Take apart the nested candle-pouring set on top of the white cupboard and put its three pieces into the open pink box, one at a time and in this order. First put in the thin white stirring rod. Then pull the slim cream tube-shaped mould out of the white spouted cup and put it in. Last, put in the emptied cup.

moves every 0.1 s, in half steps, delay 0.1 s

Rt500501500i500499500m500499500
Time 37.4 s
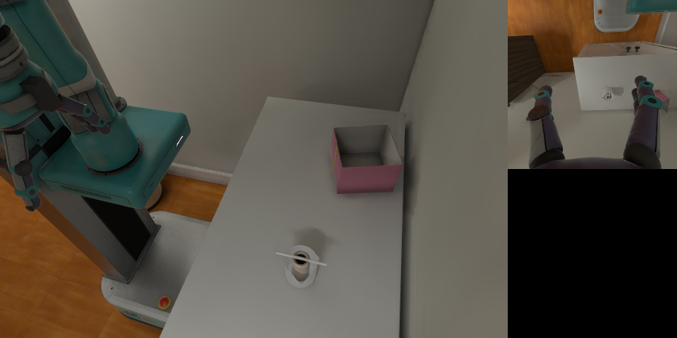C549 R432569315500600500530500595106t500437622i510562623m490562623e403532371

R513508500500486500500t500509500i500491500m500491500
R533522498500462500500t500512500i500488500m500488500
R551534498500444500500t500511500i500489500m500489500
R559538497500434500500t500508499i500490499m500490499
R563538498500430500500t500507499i500490499m500490499
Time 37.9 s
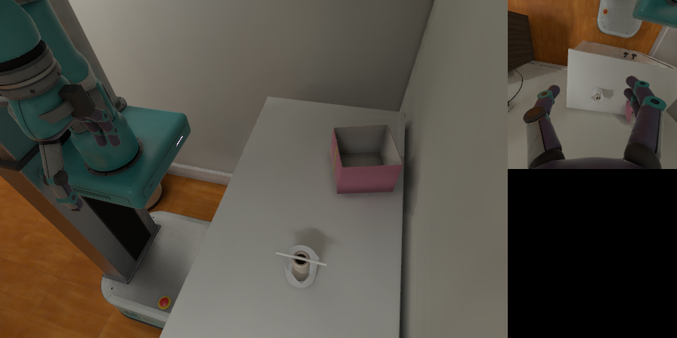C549 R441575315500600500495500600085t500450623i510549624m490549624e407533369

R563540498500428500500t500506500i500489500m500489500
R563542498499428498500t500506500i500488500m500488500
R563542498501428497500t500507500i500488500m500488500
R565542497501428497500t500508500i500495500m500495500
R564542495499430498500t500508500i500495500m500495500
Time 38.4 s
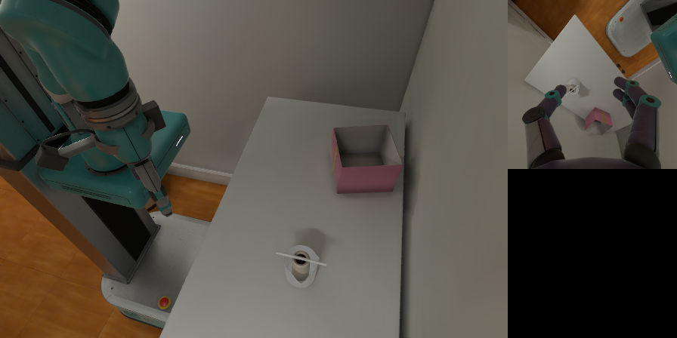C549 R457586314500600501436499576059t500459622i510533623m490533623e415537364

R564542495499430498500t500508500i500497500m500497500
R565542497499428498500t500501500i500499500m500499500
R565544497497428499500t500506499i500492499m500492499
R566546499496428500500t500504500i500499500m500499500
R566546499497428497500t500509499i500494499m500494499
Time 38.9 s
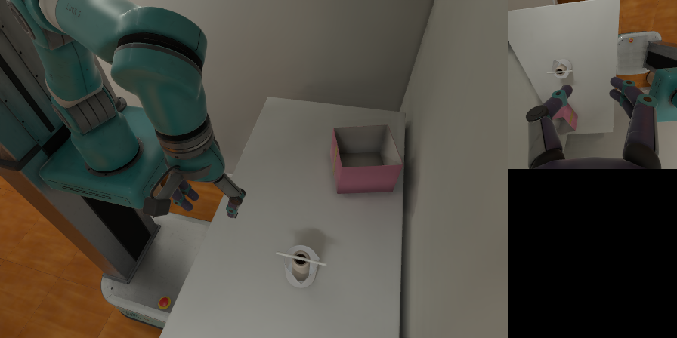C549 R474598314500600499403500522046t500468622i510528623m490528623e426544359

R565546497497430497500t500502500i500502500m500502500
R567546496497430497500
R568544498495428498500
R569544496495428498500
R566546494497430497500
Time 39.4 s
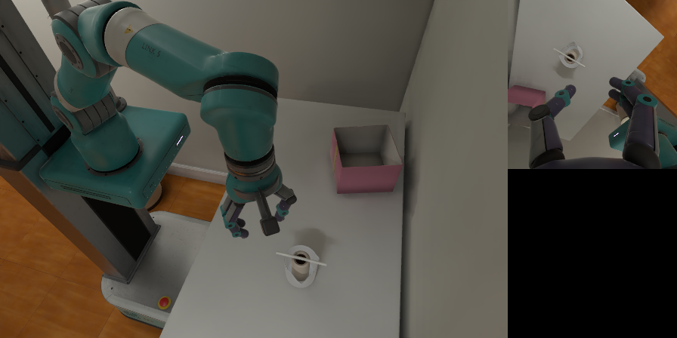C549 R492609313502600497409501459045t500470622i510529623m490529623e438555355

R564554495497430497500
R563560496495432498500
R560568495492434496500
R556576496492438495500
R544564497492446495500
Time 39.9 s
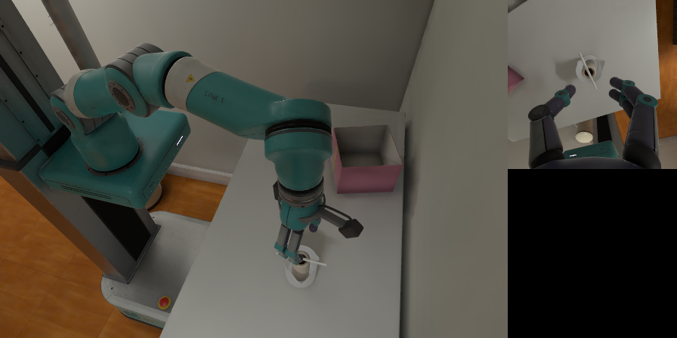C549 R506624312506600495443499418045t500470622i510529623m490529623e448568352

R527538498494456496500
R513516500496472495500
R504504499497488497500
hold
R502498499500500500500
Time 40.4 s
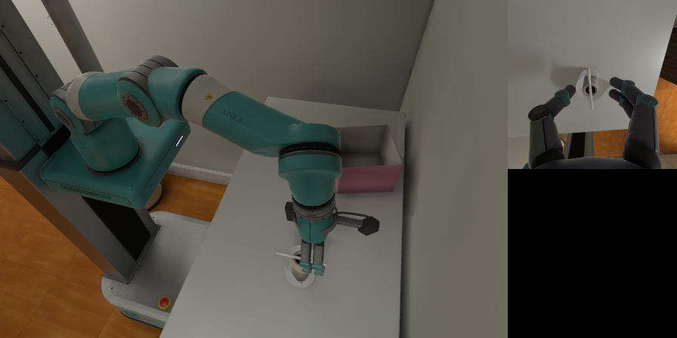C549 R511631312510599493468496405045t500470622i510529623m490529623e451573352

hold
R500500500
hold
hold
R500504500t500501500
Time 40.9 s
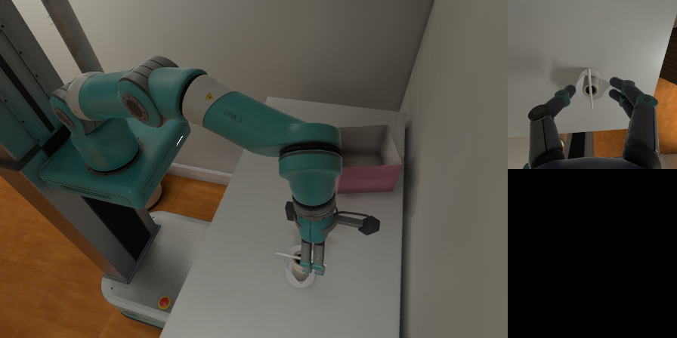C549 R511631312510599493468497405045t500470622i510529623m490529623e451573352

R501522504503498503500t500509500i500491500m500491500
R505540507505498509500t500512500i500488500m500488500
R507548506505498507500t500512500i500488500m500488500
R506544504501498504500t500503500i500498500m500498500
R501534504501498504500t500511496i500492498m500492498
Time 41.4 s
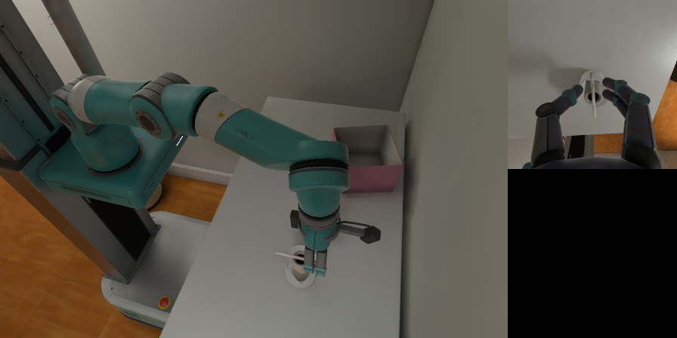C549 R512640313506600496470498405022t500482622i510519623m490519623e453581351

R501528502t500502500i500499500m500499500
R500518500t500511497i500491498m500491498
Rt500498502i500499501m500499501
Rt500505499i500496499m500496499
Rt500495502i500502501m500502501
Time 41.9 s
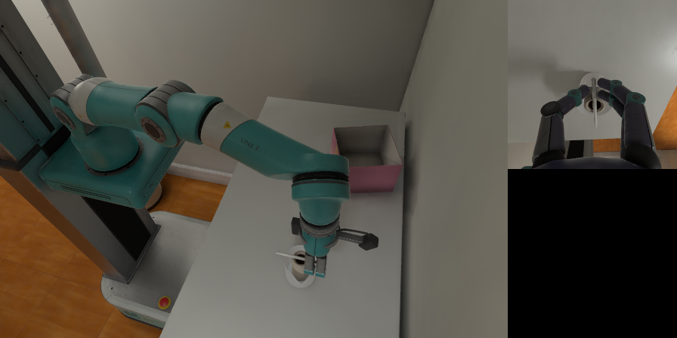C549 R512644313505600497470498405010t500488621i510513622m490513622e454583351

Rt500501501i500498501m500498501
Rt500502501i500498501m500498501
Ri500497501m500497501
Rt500504500i500495500m500495500
Rt500504500i500495500m500495500
Rt500504501i500495500m500495500
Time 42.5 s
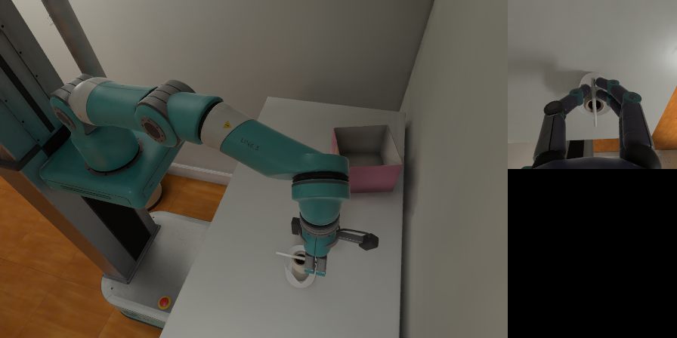C549 R512644313505600497470498405004t500491622i510510623m490510623e454583351

Rt500499500i500495500m500497500
Rt500503499i500498499m500498499
Rt500504497i500498498m500498498
Rt500506498i500498499m500496499
Ri500497499
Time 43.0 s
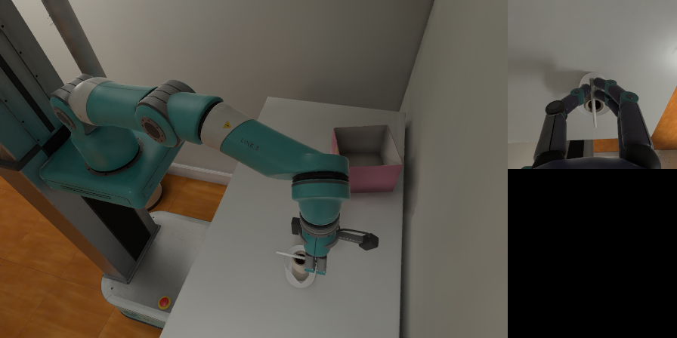C549 R512644313505600497470498405002t500492622i510508623m490509623e454583351

Rm500496499
Ri500496498
R502496499502500499500
R503470501502500495500
R504442505502500489500
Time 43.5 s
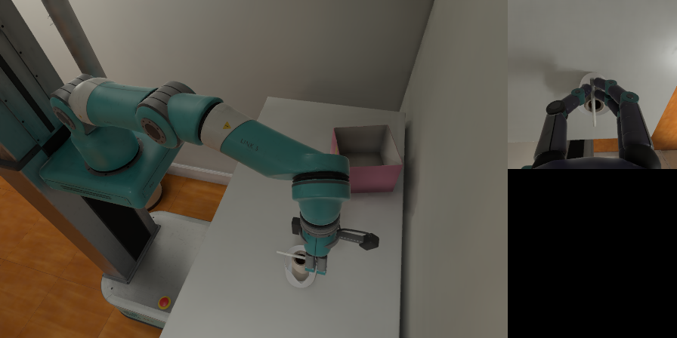C549 R513642313506600497470499405002t500492622i510508623m490508624e454583351

R512426527508500480500
R525428550514500475500
R540454573518500478500
R551482586518500485500
R557500594517500487500
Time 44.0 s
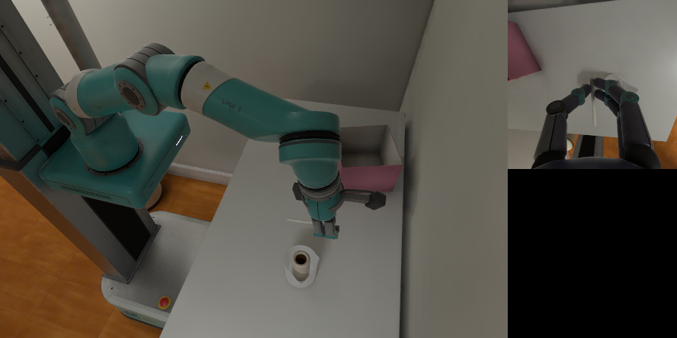C549 R520628328523597508471515405002t500492622i510508623m490508624e451569356

R557502596517500487500
R555502595517500487500
R555504595519500487500
R554506593519500487500
R552506594516498486500
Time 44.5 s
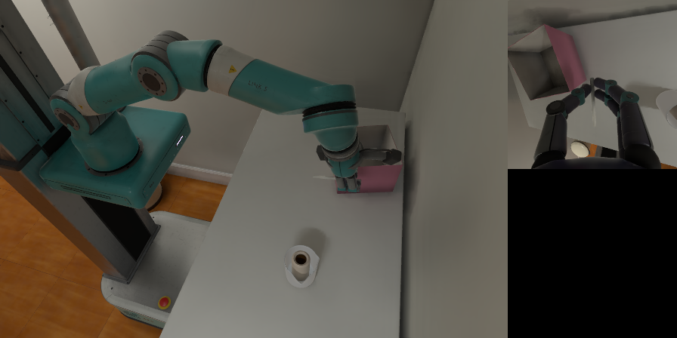C549 R535629353533592522473532409002t500492622i510508623m490508624e456570365

R555504595516498486500
R557502596517500487500
R557502594517500487500i500497499
R554502587517500487500
R542502572513500489500
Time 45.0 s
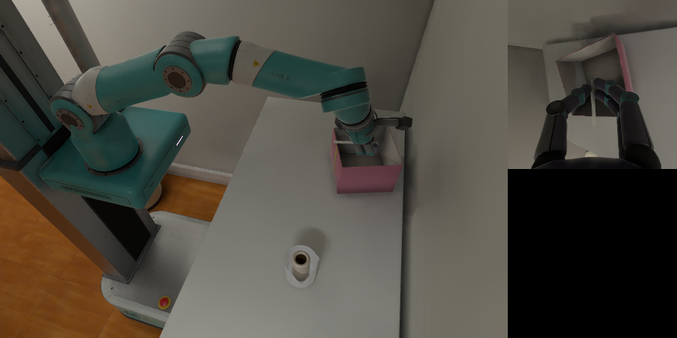C549 R549630378542584535478547414002t500492622i510508623m490508624e461577373

R530504551510500492500
R515502529
R505500509503500497500
hold
hold
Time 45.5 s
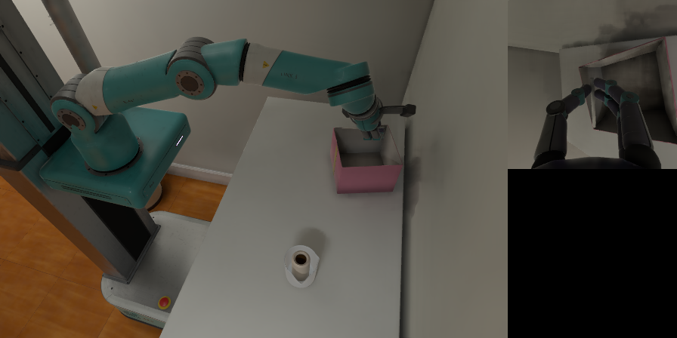C549 R553630385546580539480551417002t500492622i510508623m490508624e463579376

hold
R505528502497498499500
R507558508497496497500
R511578511496494495500
R510578509496494495500
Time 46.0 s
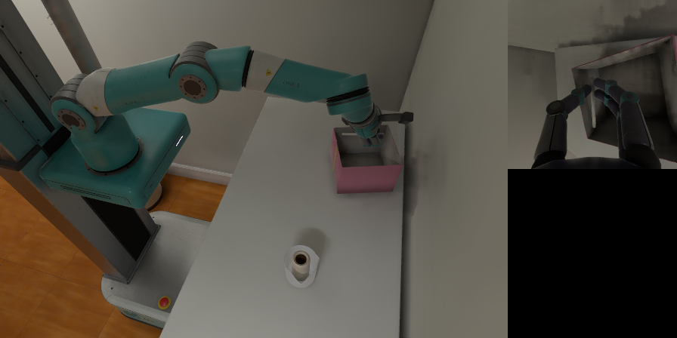C549 R554640386546580538483550415002t500492622i510508623m490508624e464583376

R509570507498496494500
R507558506499498496500
R504546505
R503534503
R503518501
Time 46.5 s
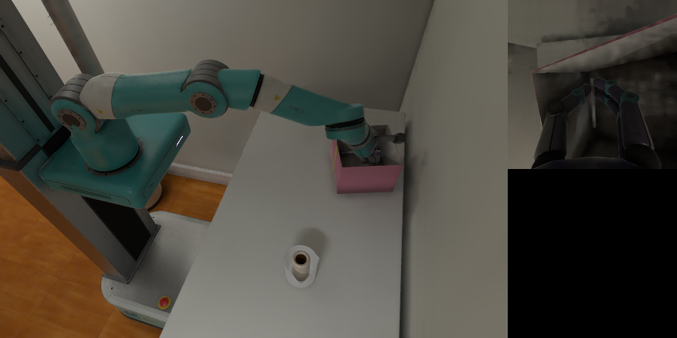C549 R556654388547579538486549414002t500492622i510508623m490508624e466592377

R502506499
hold
hold
Ri500498500m500497499
R500498500t500501500i500499500m500499500
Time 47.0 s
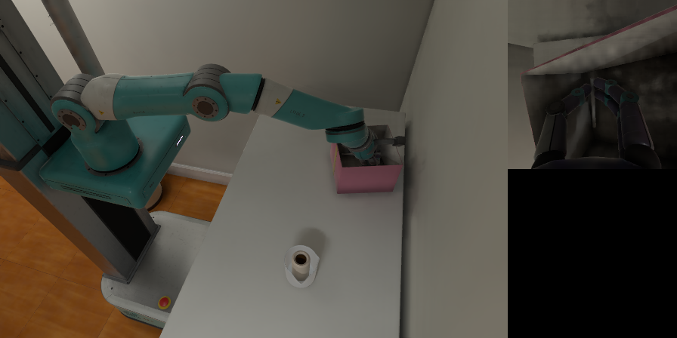C549 R556655388547579538486549414002t500492622i510508623m490508624e466593377

Rt500499500i500501500m500501500
R498492501t500498500i500502500m500502500
R495470498t500496500i500503500m500504500
R490442495t500496500i500504500m500504500
R486422492t500496500i500502500
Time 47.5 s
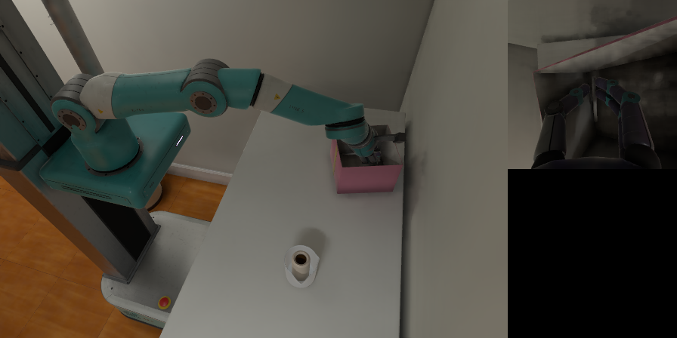C549 R556650387548579538486549414007t500489623i510511624m490511624e466591377

R486412492498498501500
R485416489492492501500m500500499
R484428487483488500500
R490456491479486501500
R497484497481486501500
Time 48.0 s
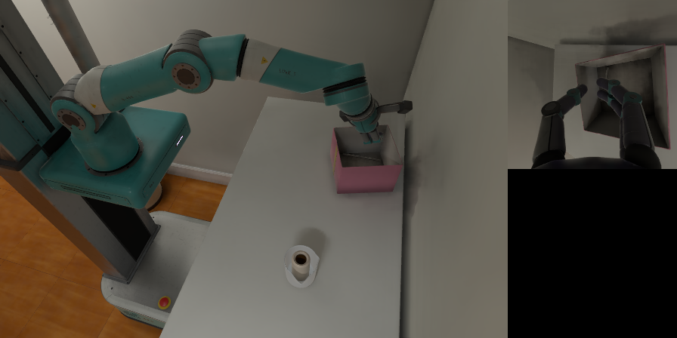C549 R552630384545583533493541409012t500486623i510512624m490512623e462576377

R502500499487490500500
hold
hold
Ri500501500
Rt500493502i500508502m500507503
R500500500t500477505i500524504m500523505
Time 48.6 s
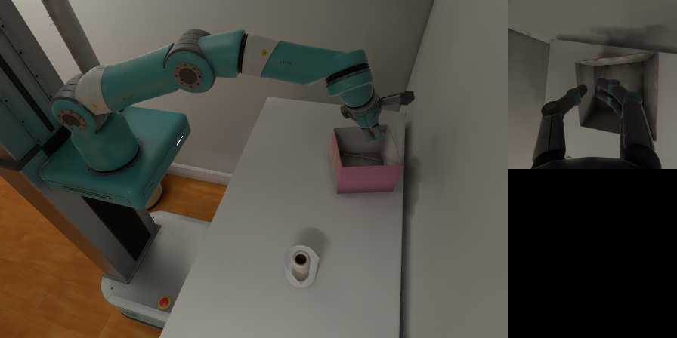C549 R552630384544585531497536407014t500485623i510514624m490514624e462577378

Rt500462503i500539502m500538503
Rt500458497i500541498m500539498
Ri500530496m500531495
Rt500484495
Ri500507498
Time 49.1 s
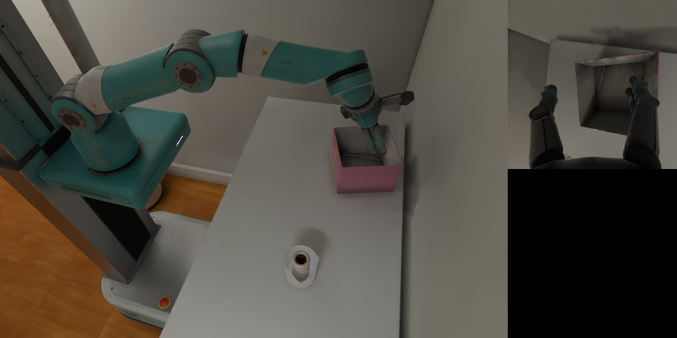C549 R552630384544585531497536407106t500439623i510560624m490559624e462577378

hold
R497498497t500503500i500497499m500497500
R482492475496496500500t500512500i500489499m500488500
R466484449491492499500t500512500
R452474428487490500500t500511499i500490499m500490499
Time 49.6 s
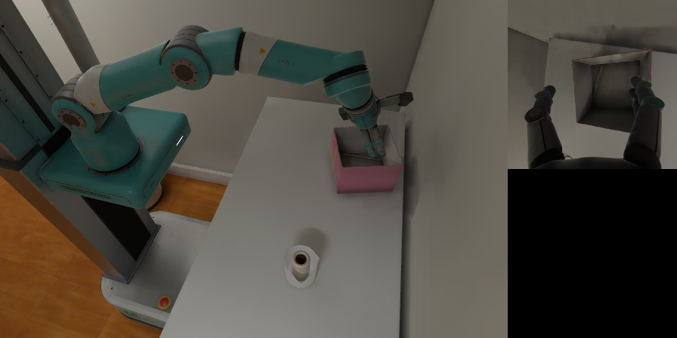C549 R549628379544585529499533406091t500447623i510553624m490552624e460572376

R444470418484490502500t500507500i500489499m500490499
R440470414481488501500t500506500i500488495m500489495
R439474410483488500500t500505500i500487491m500488491
R437478410484488502500t500505497i500487487m500487487
R435486411482488503500t500507494i500489490m500489490
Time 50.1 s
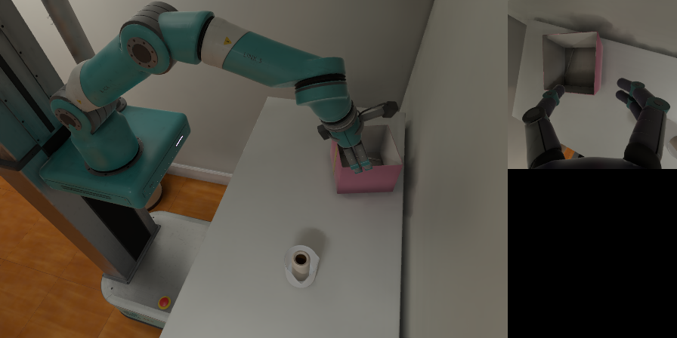C549 R533621357541589521509519402063t500456622i510534615m490534615e450559368

R435498411481488501500t500508491i500497494m500495494
R437510410481488501500t500510489i500497498m500497498
R437518410482486503500t500510490i500497499m500497499
R439522412482486503500t500508495i500499500m500499500
R443526417483488500500t500501504i500497499m500496499
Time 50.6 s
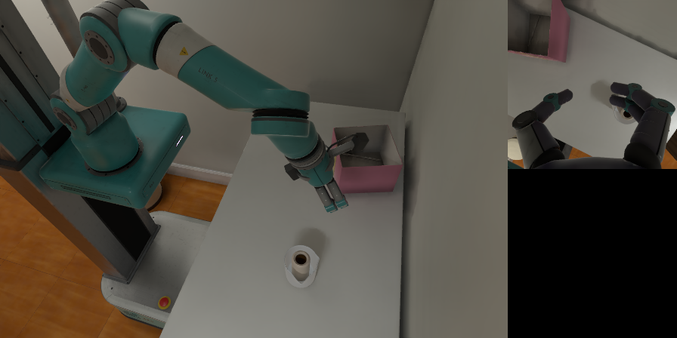C549 R517624333539591511521503402042t500470608i510527609m490527609e441554360

R450530423483490500500t500495504i500499500m500499500
R461534442487492500500t500500499
R473540461492494501500t500503496
R481548473
R486554480496498501500
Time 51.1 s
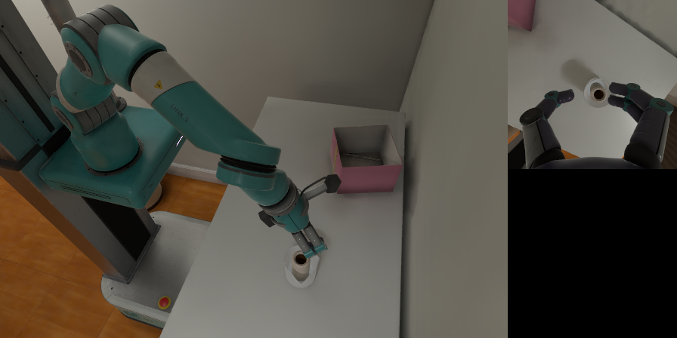C549 R508633319539592505527494404040t500471609i510526609m490526609e438556354

R490550485496498500500t500502499
R491544488496498500500
R493526494t500501500
R497510497
hold
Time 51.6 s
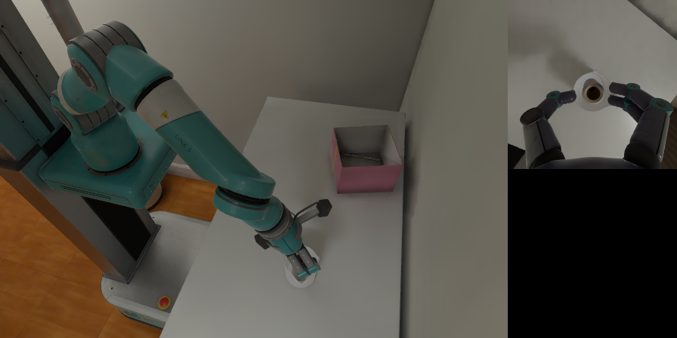C549 R506642316539592504528492404039t500473608i510526609m490526609e439559351

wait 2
R502508499
R501516497
R501520497
R501518497
R502516499
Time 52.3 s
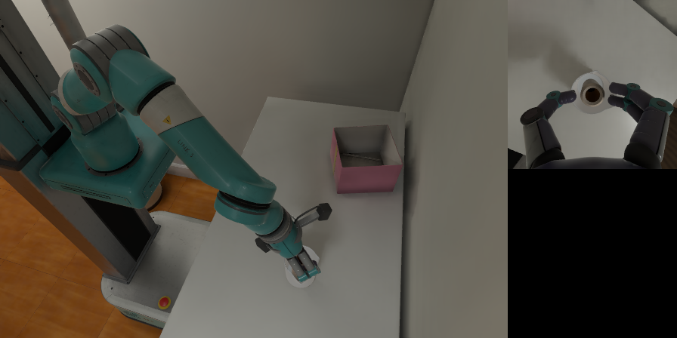C549 R506645316539592504528492404039t500473608i510526609m490526609e440560350

R502510499
R500506500
R500502500
hold
hold
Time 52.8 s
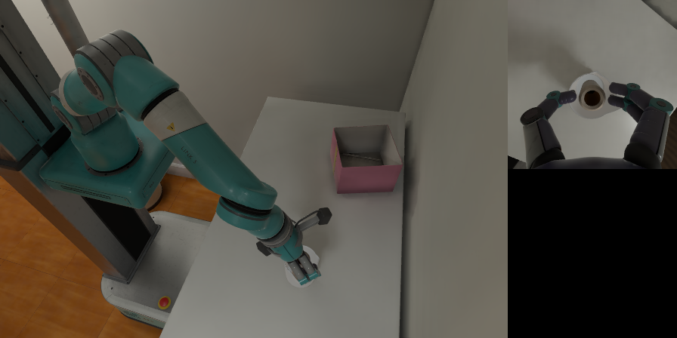C549 R506647316539592503528492404039t500473608i510526609m490526609e441561350

R500504500t500508500i500492500m500492500
R498506501t500501500i500499500m500499500
R498506501t500503499i500498499m500497499
Rt500503499i500498499m500497499
Rt500504499i500497499
Rt500504499i500497499m500496499
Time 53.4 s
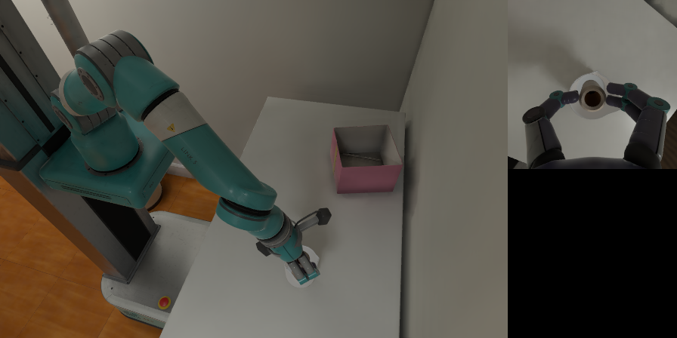C549 R506648316539592504528492404031t500477607i510522608m490523609e441561350

Rt500504499i500497499m500495498
hold
Ri500498500
Rt500504499i500498500
Rm500494498
hold
R500496500t500504499i500499500
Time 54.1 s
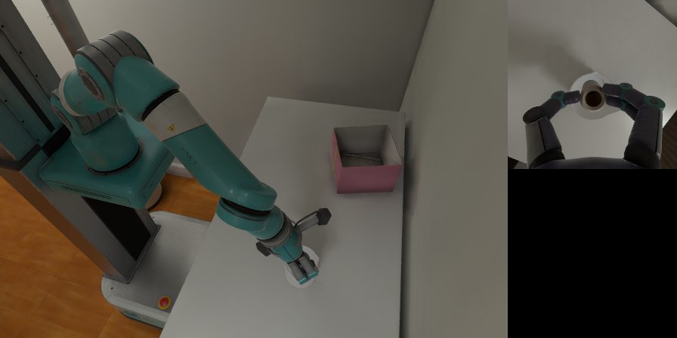C549 R506648316539592504528492404027t500479607i510518607m490523609e441561350

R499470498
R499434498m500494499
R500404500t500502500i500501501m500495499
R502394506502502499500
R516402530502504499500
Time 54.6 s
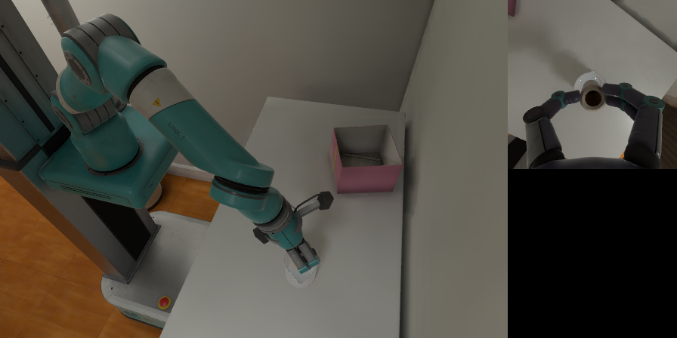C549 R506631316539592503528492404027t500478608i510518608m490522609e437554354

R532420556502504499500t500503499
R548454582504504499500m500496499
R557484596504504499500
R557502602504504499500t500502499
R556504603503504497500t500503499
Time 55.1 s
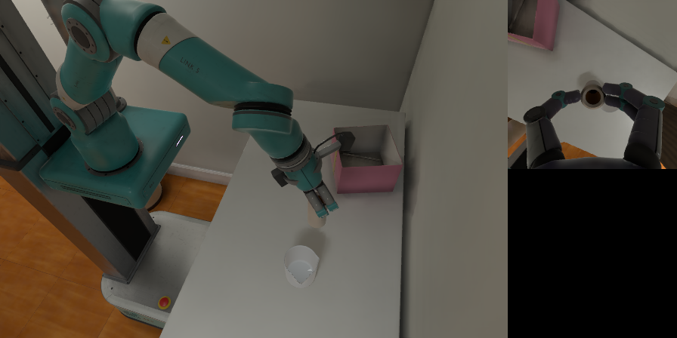C549 R518620337540591504524494403024t500480607i510519608m490519608e439550365

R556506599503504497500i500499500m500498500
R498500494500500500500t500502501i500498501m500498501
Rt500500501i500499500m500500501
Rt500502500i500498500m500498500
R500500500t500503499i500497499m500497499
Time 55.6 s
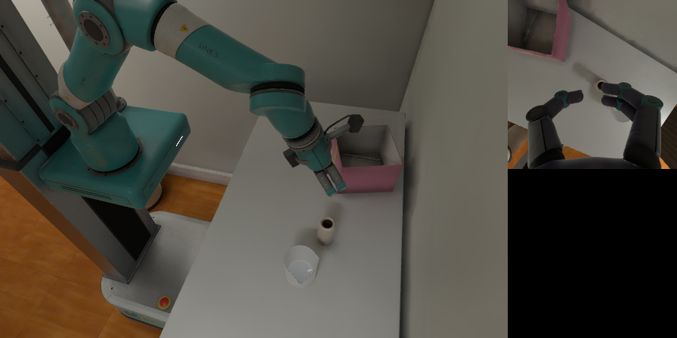C549 R520620341541591504523494403021t500482608i510517609m490517609e440550367

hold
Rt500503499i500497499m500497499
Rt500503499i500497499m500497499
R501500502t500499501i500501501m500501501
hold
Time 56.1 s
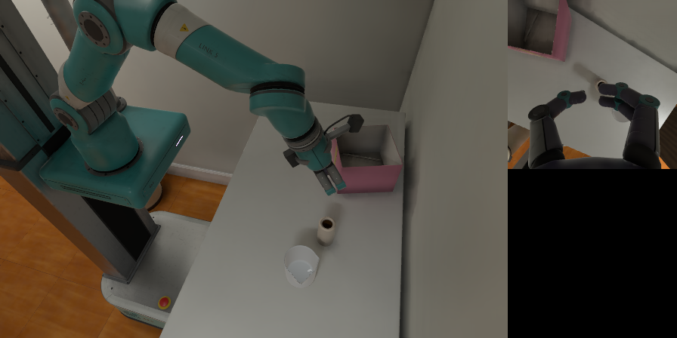C549 R520620342541591504523494403013t500486607i510514608m490514608e440550367

hold
R499504498500498500500t500498501
R501530491498492501500t500490501i500509500m500509500
R504560483498484501500t500489500i500511500m500511500
R508586476499478503500t500491500
R508596476496478501500
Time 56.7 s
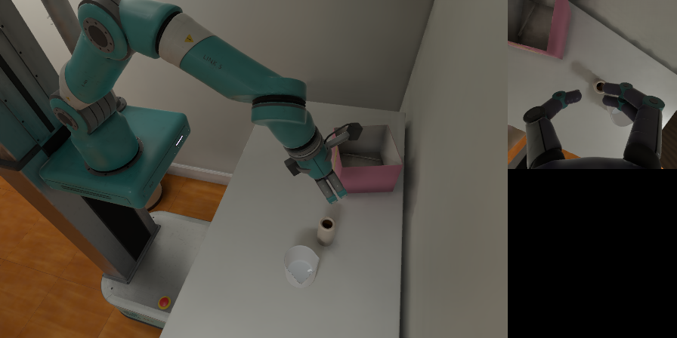C549 R521628340540591506530493405033t500475608i510523609m490523609e444555363

R505582479496478501500
R503554486498480501500
R502526493498488501500
hold
hold
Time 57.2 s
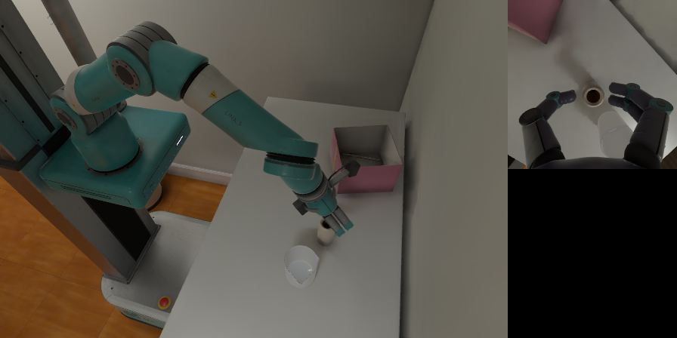C549 R522644336537592510545492411039t500473608i510526609m490526609e449563359

hold
hold
R497508499
R497516497
R497518497
R497514499
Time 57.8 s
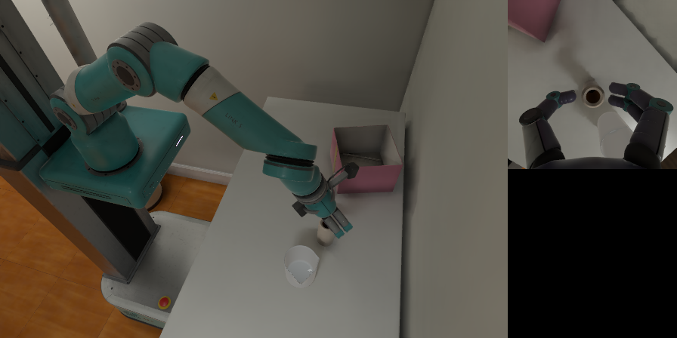C549 R522646335537592510545492411039t500473608i510526609m490526609e449564359

R498512501
R500510500
hold
hold
hold
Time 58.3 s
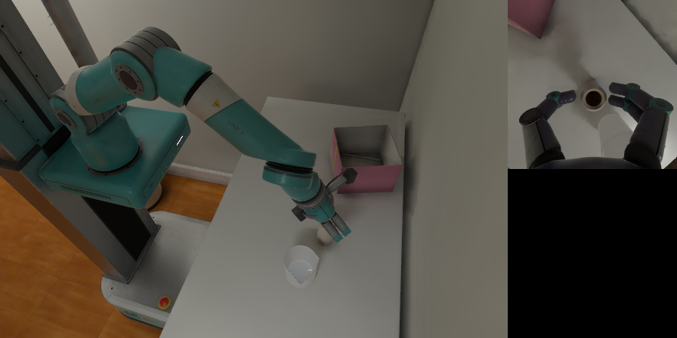C549 R521648335537592510545492411039t500473608i510526609m490526609e449565358

R499504498t500507500i500492500m500492500
R499506498i500489500m500489500
Ri500493500m500495500
Rt500498500i500495500m500501500
Rt500499499i500501500m500498499
R500502500t500501498i500499499m500495498
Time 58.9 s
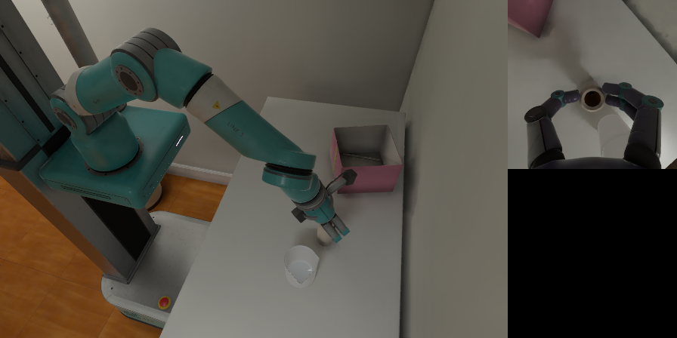C549 R521649335537592510545492411029t500477609i510517609m490523610e450565358

Rt500504498i500498499m500494498
hold
Rt500506499i500496499m500493499
hold
Rm500492498
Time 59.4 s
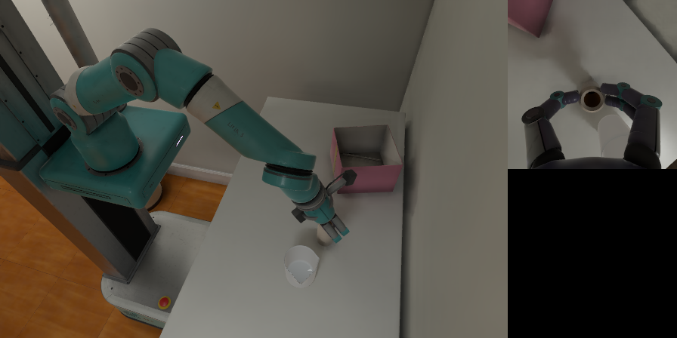C549 R521649335537592510545492411026t500478608i510515608m490521609e450565358

hold
R500496500
R500470500
R500436500
R501408504500502500500
R503396509502504499500
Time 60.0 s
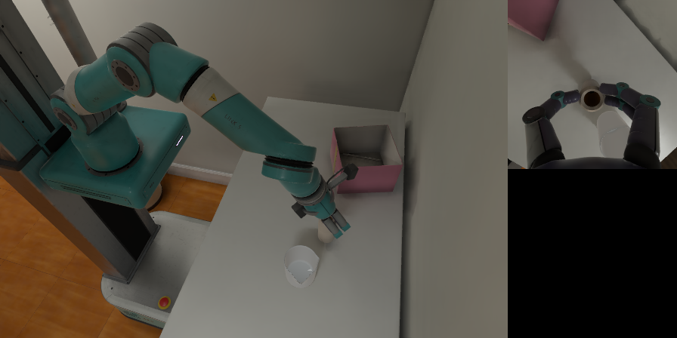C549 R521640335537592510544492411026t500478608i510515608m490520610e447560360

R514400531504510499500
R524414559504514499500
R536446585504516499500
R545478598504516499500
R550498605506516498500
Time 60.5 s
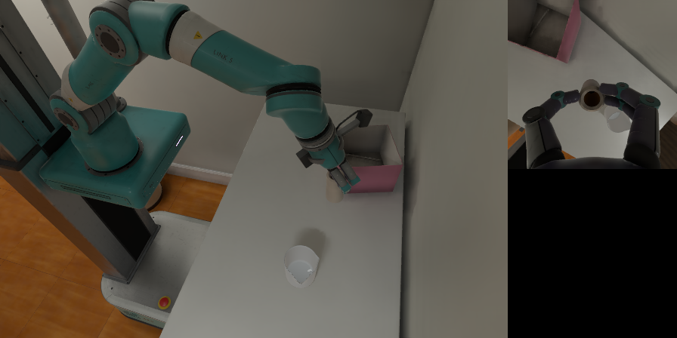C549 R527620349539592508534493406025t500478608i510515608m490520610e446554370

R551504607505516496500
R550504605505516496500
R545502598503516497500
R538502580503512497500
R528502558503508497500
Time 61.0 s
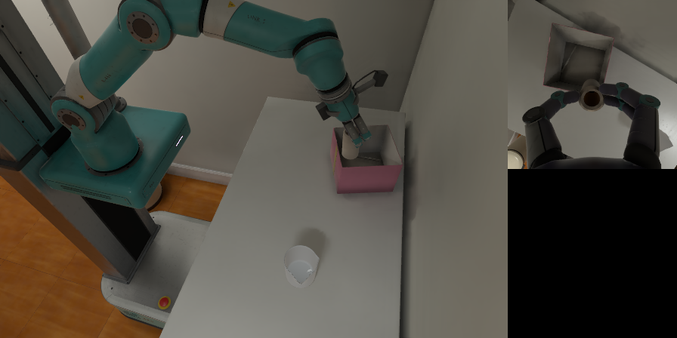C549 R539620375542590505521496402025t500478608i510515608m490520610e452557382

R514500531502504499500
R504500511
hold
hold
hold
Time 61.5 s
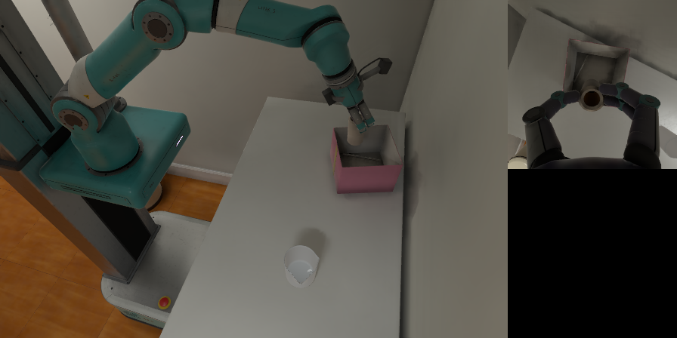C549 R542621381543590505518497402025t500478608i510515608m490520610e453558384

R497530499499500503500
R496562500498500507500
R497586499499500509500t500504498m500494497
R499590498499500509500
R499576498499500509500i500500499m500494498
R499556498
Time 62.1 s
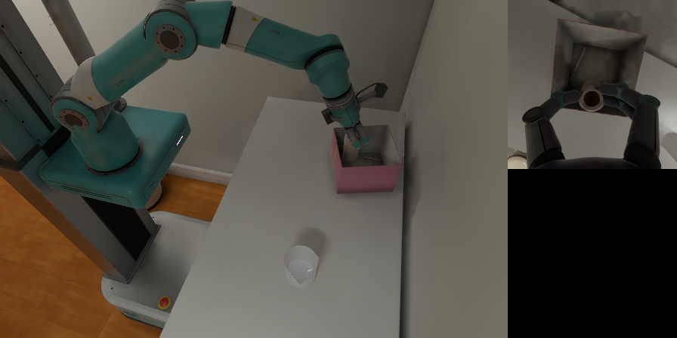C549 R541639381537593504518497402025t500477608i510514608m490520609e458567384

R499542498499500503500t500504499
R499534498i500500501
R500520500
hold
R500500500
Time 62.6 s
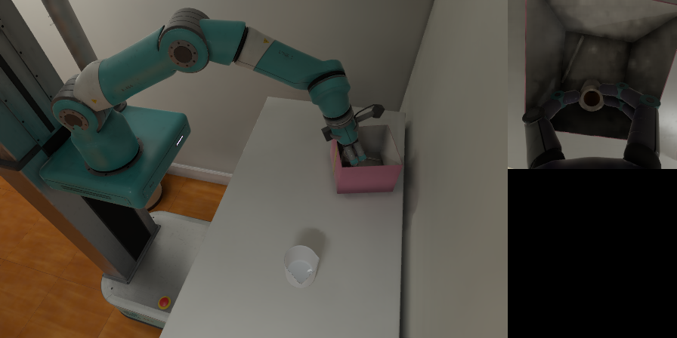C549 R541647381535594503518497402025t500478609i510514608m490520610e460570384

hold
Rt500503499m500496499
Rt500501500m500498500
Rt500499500i500501500m500501500
Rt500498500i500502500m500502500
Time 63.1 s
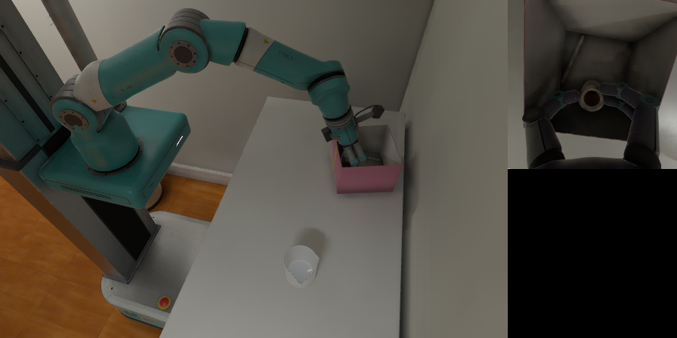C549 R541647381535593503518497402026t500477609i510514608m490521610e460570384

Rt500496500i500504500m500503500
Rt500495500i500505500m500504500
Rt500497499i500508500m500504499
Rt500500499m500502499
Rm500500499
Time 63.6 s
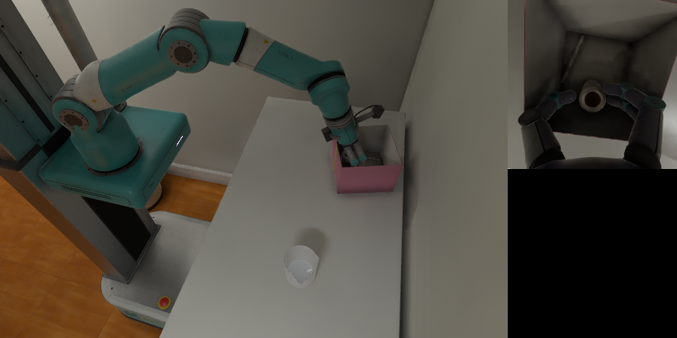C549 R541647381535593503518497402037t500472608i510522608m490526609e460570384

Rt500502500i500503501
hold
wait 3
R494472500
R483446496
R472432476500496500500
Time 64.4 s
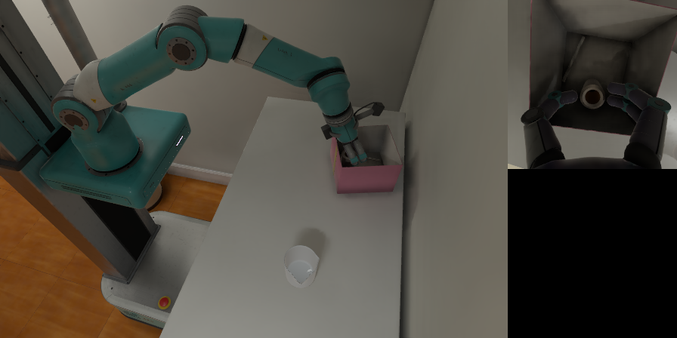C549 R540642380536593503518497402036t500474608i510525609m490525609e458566384

R464436454500492500500
R456458429503486501500
R453482413503484501500
R450494406502482499500
R449494408500482500500
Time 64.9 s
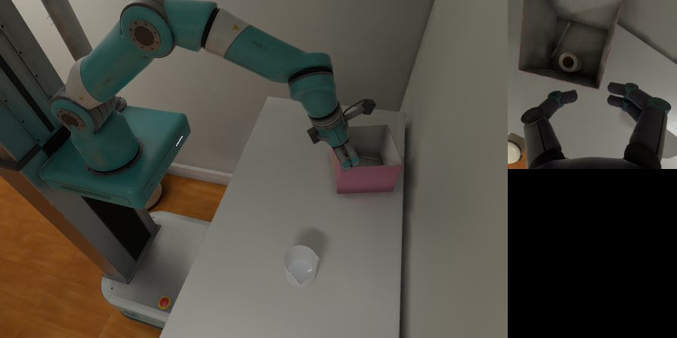C549 R529633362535593509530498405036t500474608i510525609m490525609e450557374

R447494409500482500500
R448496406503482501500
R449496404503482501500
R450498406500482500500
R449498410500482500500
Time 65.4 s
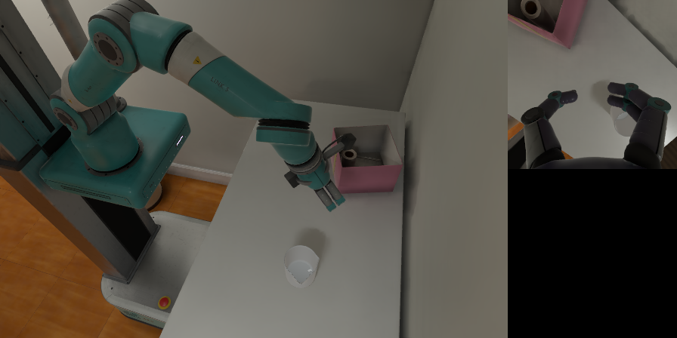C549 R517631340534593515543499410036t500474608i510525609m490525609e444555363

R450500412501482502500
R453510413503484501500
R457524418502486499500
R466532438500490500500
R478530459500492500500
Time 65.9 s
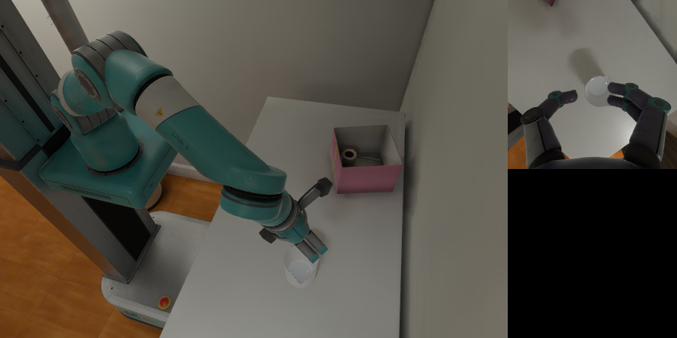C549 R504635317531592521557500418036t500474608i510525609m490525609e440563348

R490520480
R497508493
hold
hold
hold
Rt500496505i500504505m500504505
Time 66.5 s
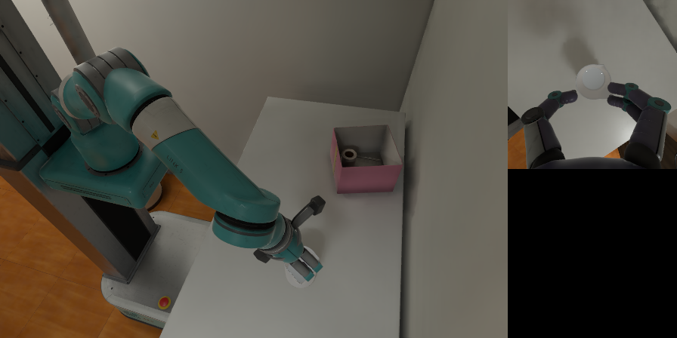C549 R503638315531592522558500419036t500474608i510525609m490525609e440565345

Rt500486512i500516512m500516512
Rt500473515i500529514m500529514
Rt500470510i500531509m500531509
Rt500478503i500520503m500520503
Rt500486498i500511499m500510500
Rm500504499
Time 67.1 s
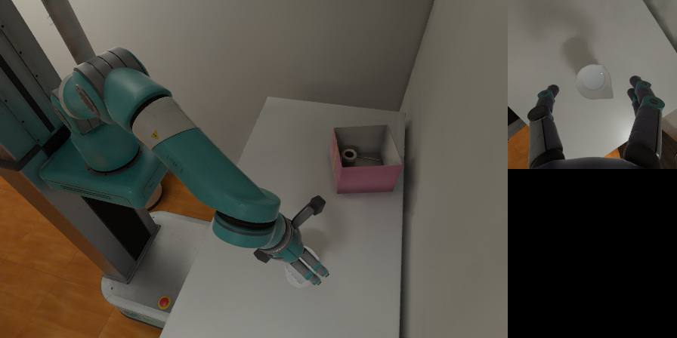C549 R503638315531592522558500419104t500441624i510560624m490560623e440565346

Rm500502500
R500504500t500503500i500496500m500496500
R501522497t500511500i500490500m500490500
R503540497t500507503i500495502m500495502
R504546499t500502500i500499500m500499500
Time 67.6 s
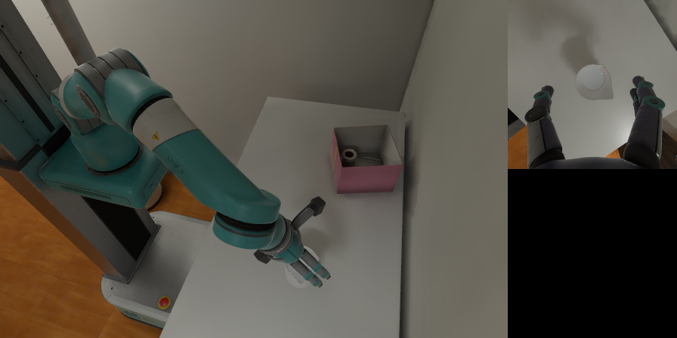C549 R503640314531592522558500419097t500443623i510555624m490555624e441567345

R503542501t500501499i500497499m500497499
R501536502i500498499m500498499
R501530502t500502499i500497499m500497499
R503518501t500503500
Rt500510502i500491501m500492501
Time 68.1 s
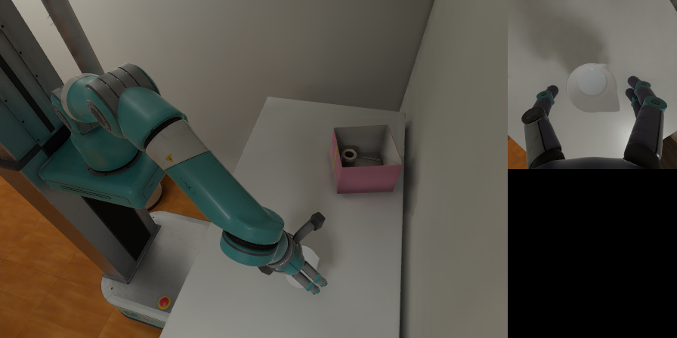C549 R503650315531592522558500419093t500446622i510553623m490553623e442571344

Rt500502500i500498500m500498500
Rt500505501i500495501m500495501
Rt500498499i500498500m500499500
Rt500507499i500490499m500490499
Rt500509499i500490499m500490499
Rt500510499i500490499m500490499
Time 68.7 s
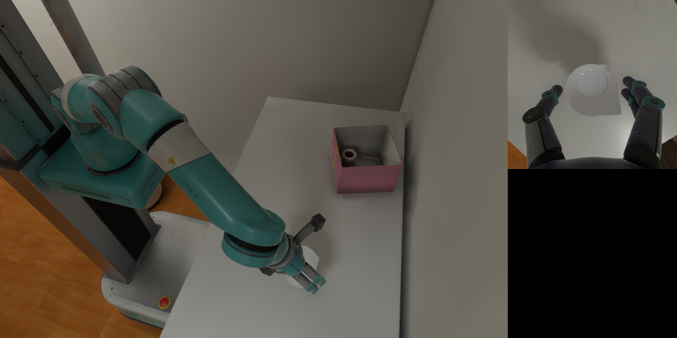C549 R504650315531592522558500419075t500454623i510543623m490544623e442571343

Rt500508500i500489500m500488500
Rt500506500i500495500m500495500
Rt500499500i500495500m500499500
Rt500498500i500499500m500498500
Rt500502500i500496500m500495500
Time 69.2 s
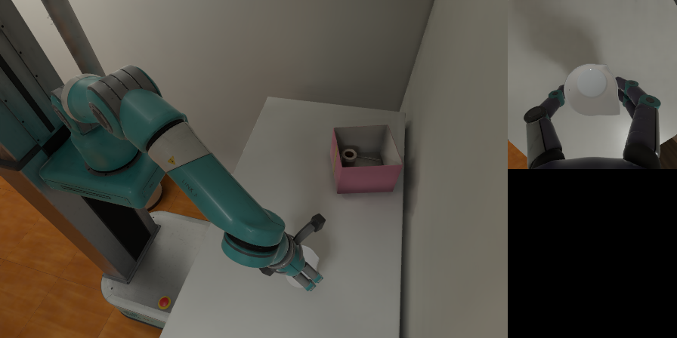C549 R504650315531592522558500419060t500460622i510534623m490536623e442571343

Rt500508500i500493500m500492500
Ri500492499m500492499
Rt500511499i500490499m500490499
Ri500490499m500490499
Rt500511499
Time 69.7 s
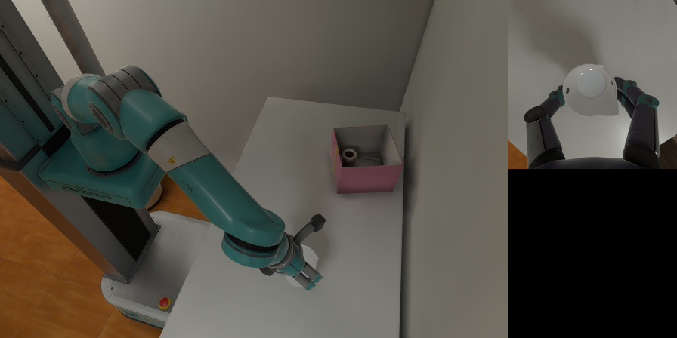C549 R504650315531592522558500419057t500461622i510532623m490533623e442571343

hold
R500494500
R500468500500502500500
R500436500500504500500
R501410504500508500500
R506398511500512500500
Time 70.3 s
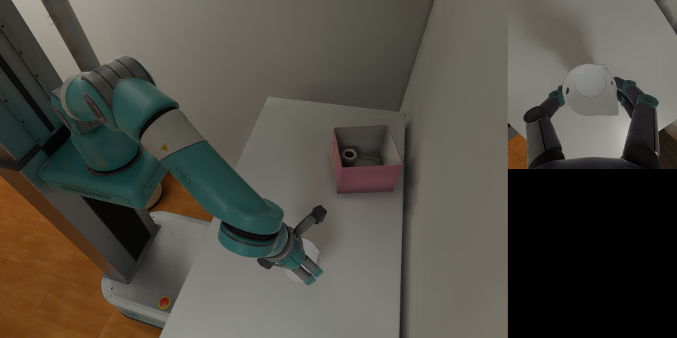C549 R504639315532592521555500417057t500461622i510531623m490533623e440565346

R520402531501516497500
R535416553501518497500
R551444573501520497500
R562470586501522497500
R564494591501522497500
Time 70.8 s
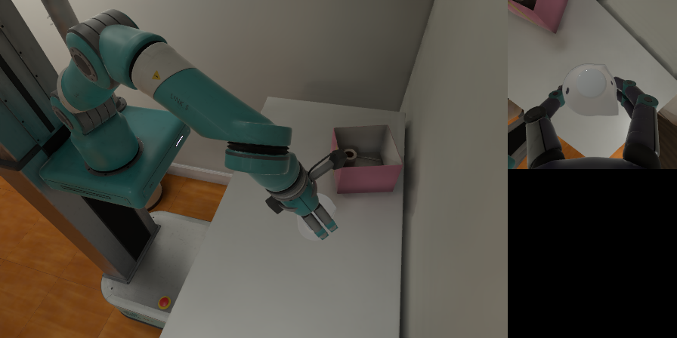C549 R514621329537592515541499409057t500461622i510531623m490533623e440555357

R564502591501520497500
R564504591501520497500
R566502591501520497500
R566500591501520497500
R566502591501520497500
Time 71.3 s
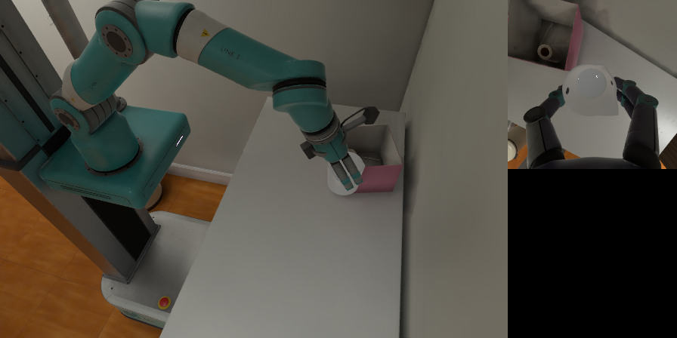C549 R529621351540591510525499403057t500461622i510531623m490533623e446555368

R564502591501520497500
R565504593500520496500
R564504591500520496500
R563504588501518497500
R552502570501516497500
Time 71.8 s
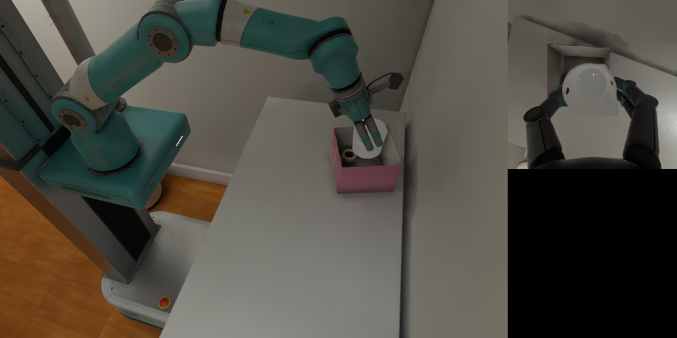C549 R547622377543590502506499400057t500461622i510531623m490533623e458566383

R539502552501512497500
R521502528
R508502510499502498500
hold
R499498498
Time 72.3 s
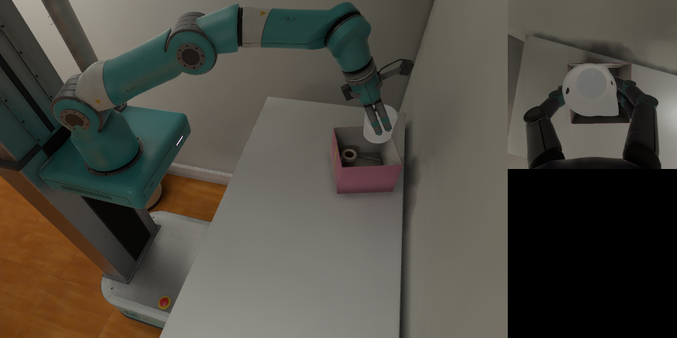C549 R552623384544590499500499400057t500461622i510531623m490533623e462573387

hold
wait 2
R501530497501500502500
R502564493500500506500
R505588490501500508500
R504590488501500508500
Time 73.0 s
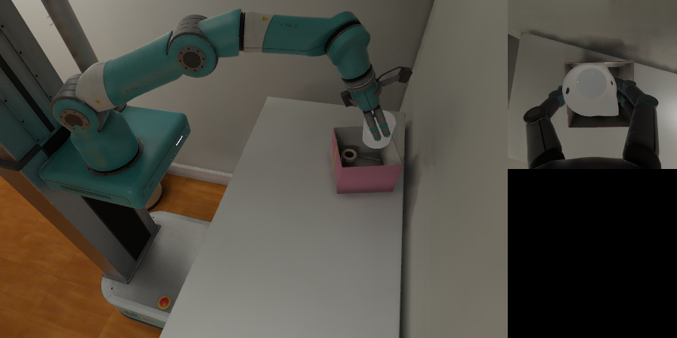C549 R553631383542591499500499400057t500461622i510531623m490533623e464579386

R502578489500500506500
R500560489
R499544492
R498534494
R499520498
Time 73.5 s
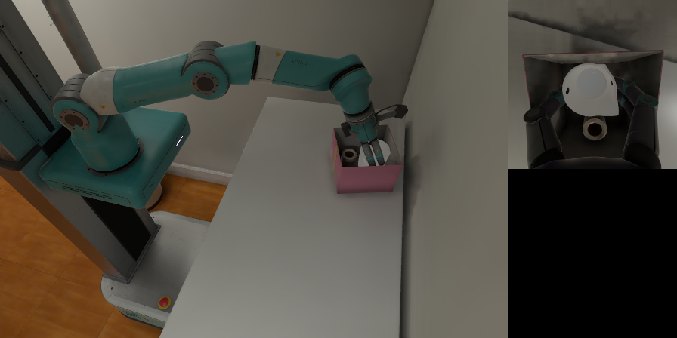C549 R553647380538592500500500400057t500461622i510531623m490533623e466586385

hold
hold
R500502500501500502500
hold
hold
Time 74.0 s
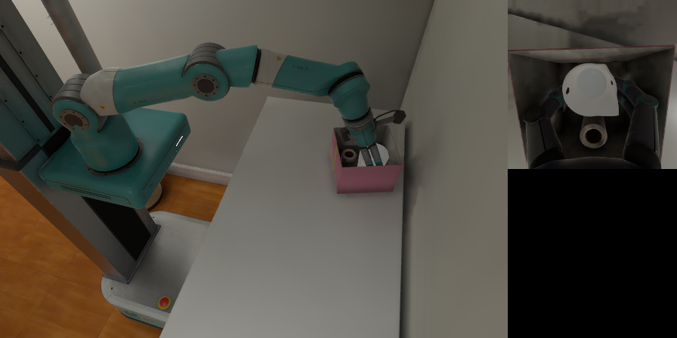C549 R553649380538593500500500400057t500461622i510531623m490533623e466588385

R500500500t500508500i500493499m500493499
R500498500t500503500i500498500m500498500
Rt500499500i500501500m500501500
R500492500t500498500i500502500m500502500
R499468503t500497500i500503500m500503500
R496442501t500496500i500504500m500504500
R486418503
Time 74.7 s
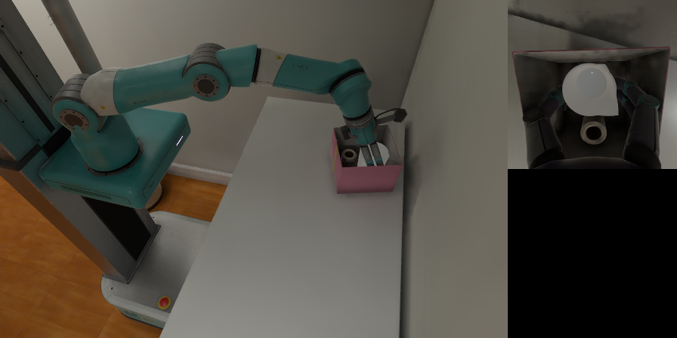C549 R553645380538593500500500400062t500458622i510534623m490535623e466585385

R476406505t500499500i500506500m500505500
R462406508t500502500i500505500
R453416505
R452436503
R460458502
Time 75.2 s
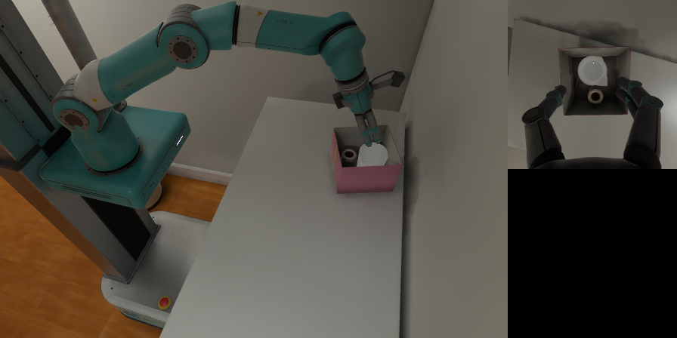C549 R544623381538592500500500400068t500457622i510540623m490540623e456563386

R477480500t500501500
hold
hold
hold
hold
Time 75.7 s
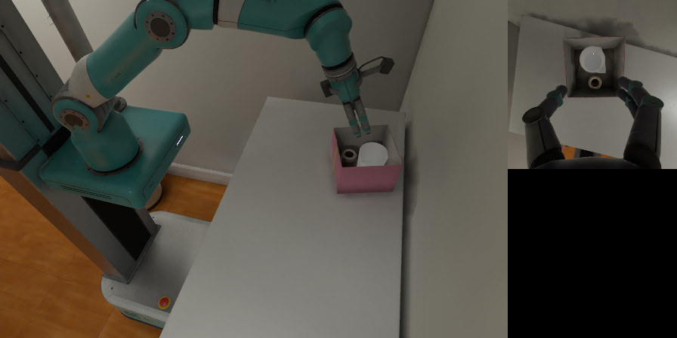C549 R540619381538593500500500400068t500458622i510540623m490540623e454559386

hold
hold
hold
hold
hold
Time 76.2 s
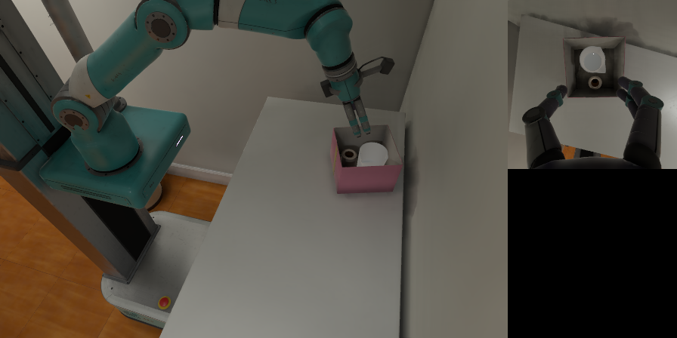C549 R540619381538593500500500400068t500458622i510540623m490540623e454559386

hold
hold
hold
hold
hold
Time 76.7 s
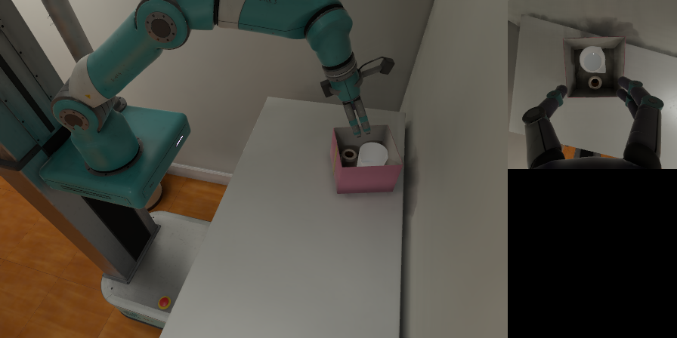C549 R540619381538593500500500400068t500458622i510540623m490540623e454559386

done
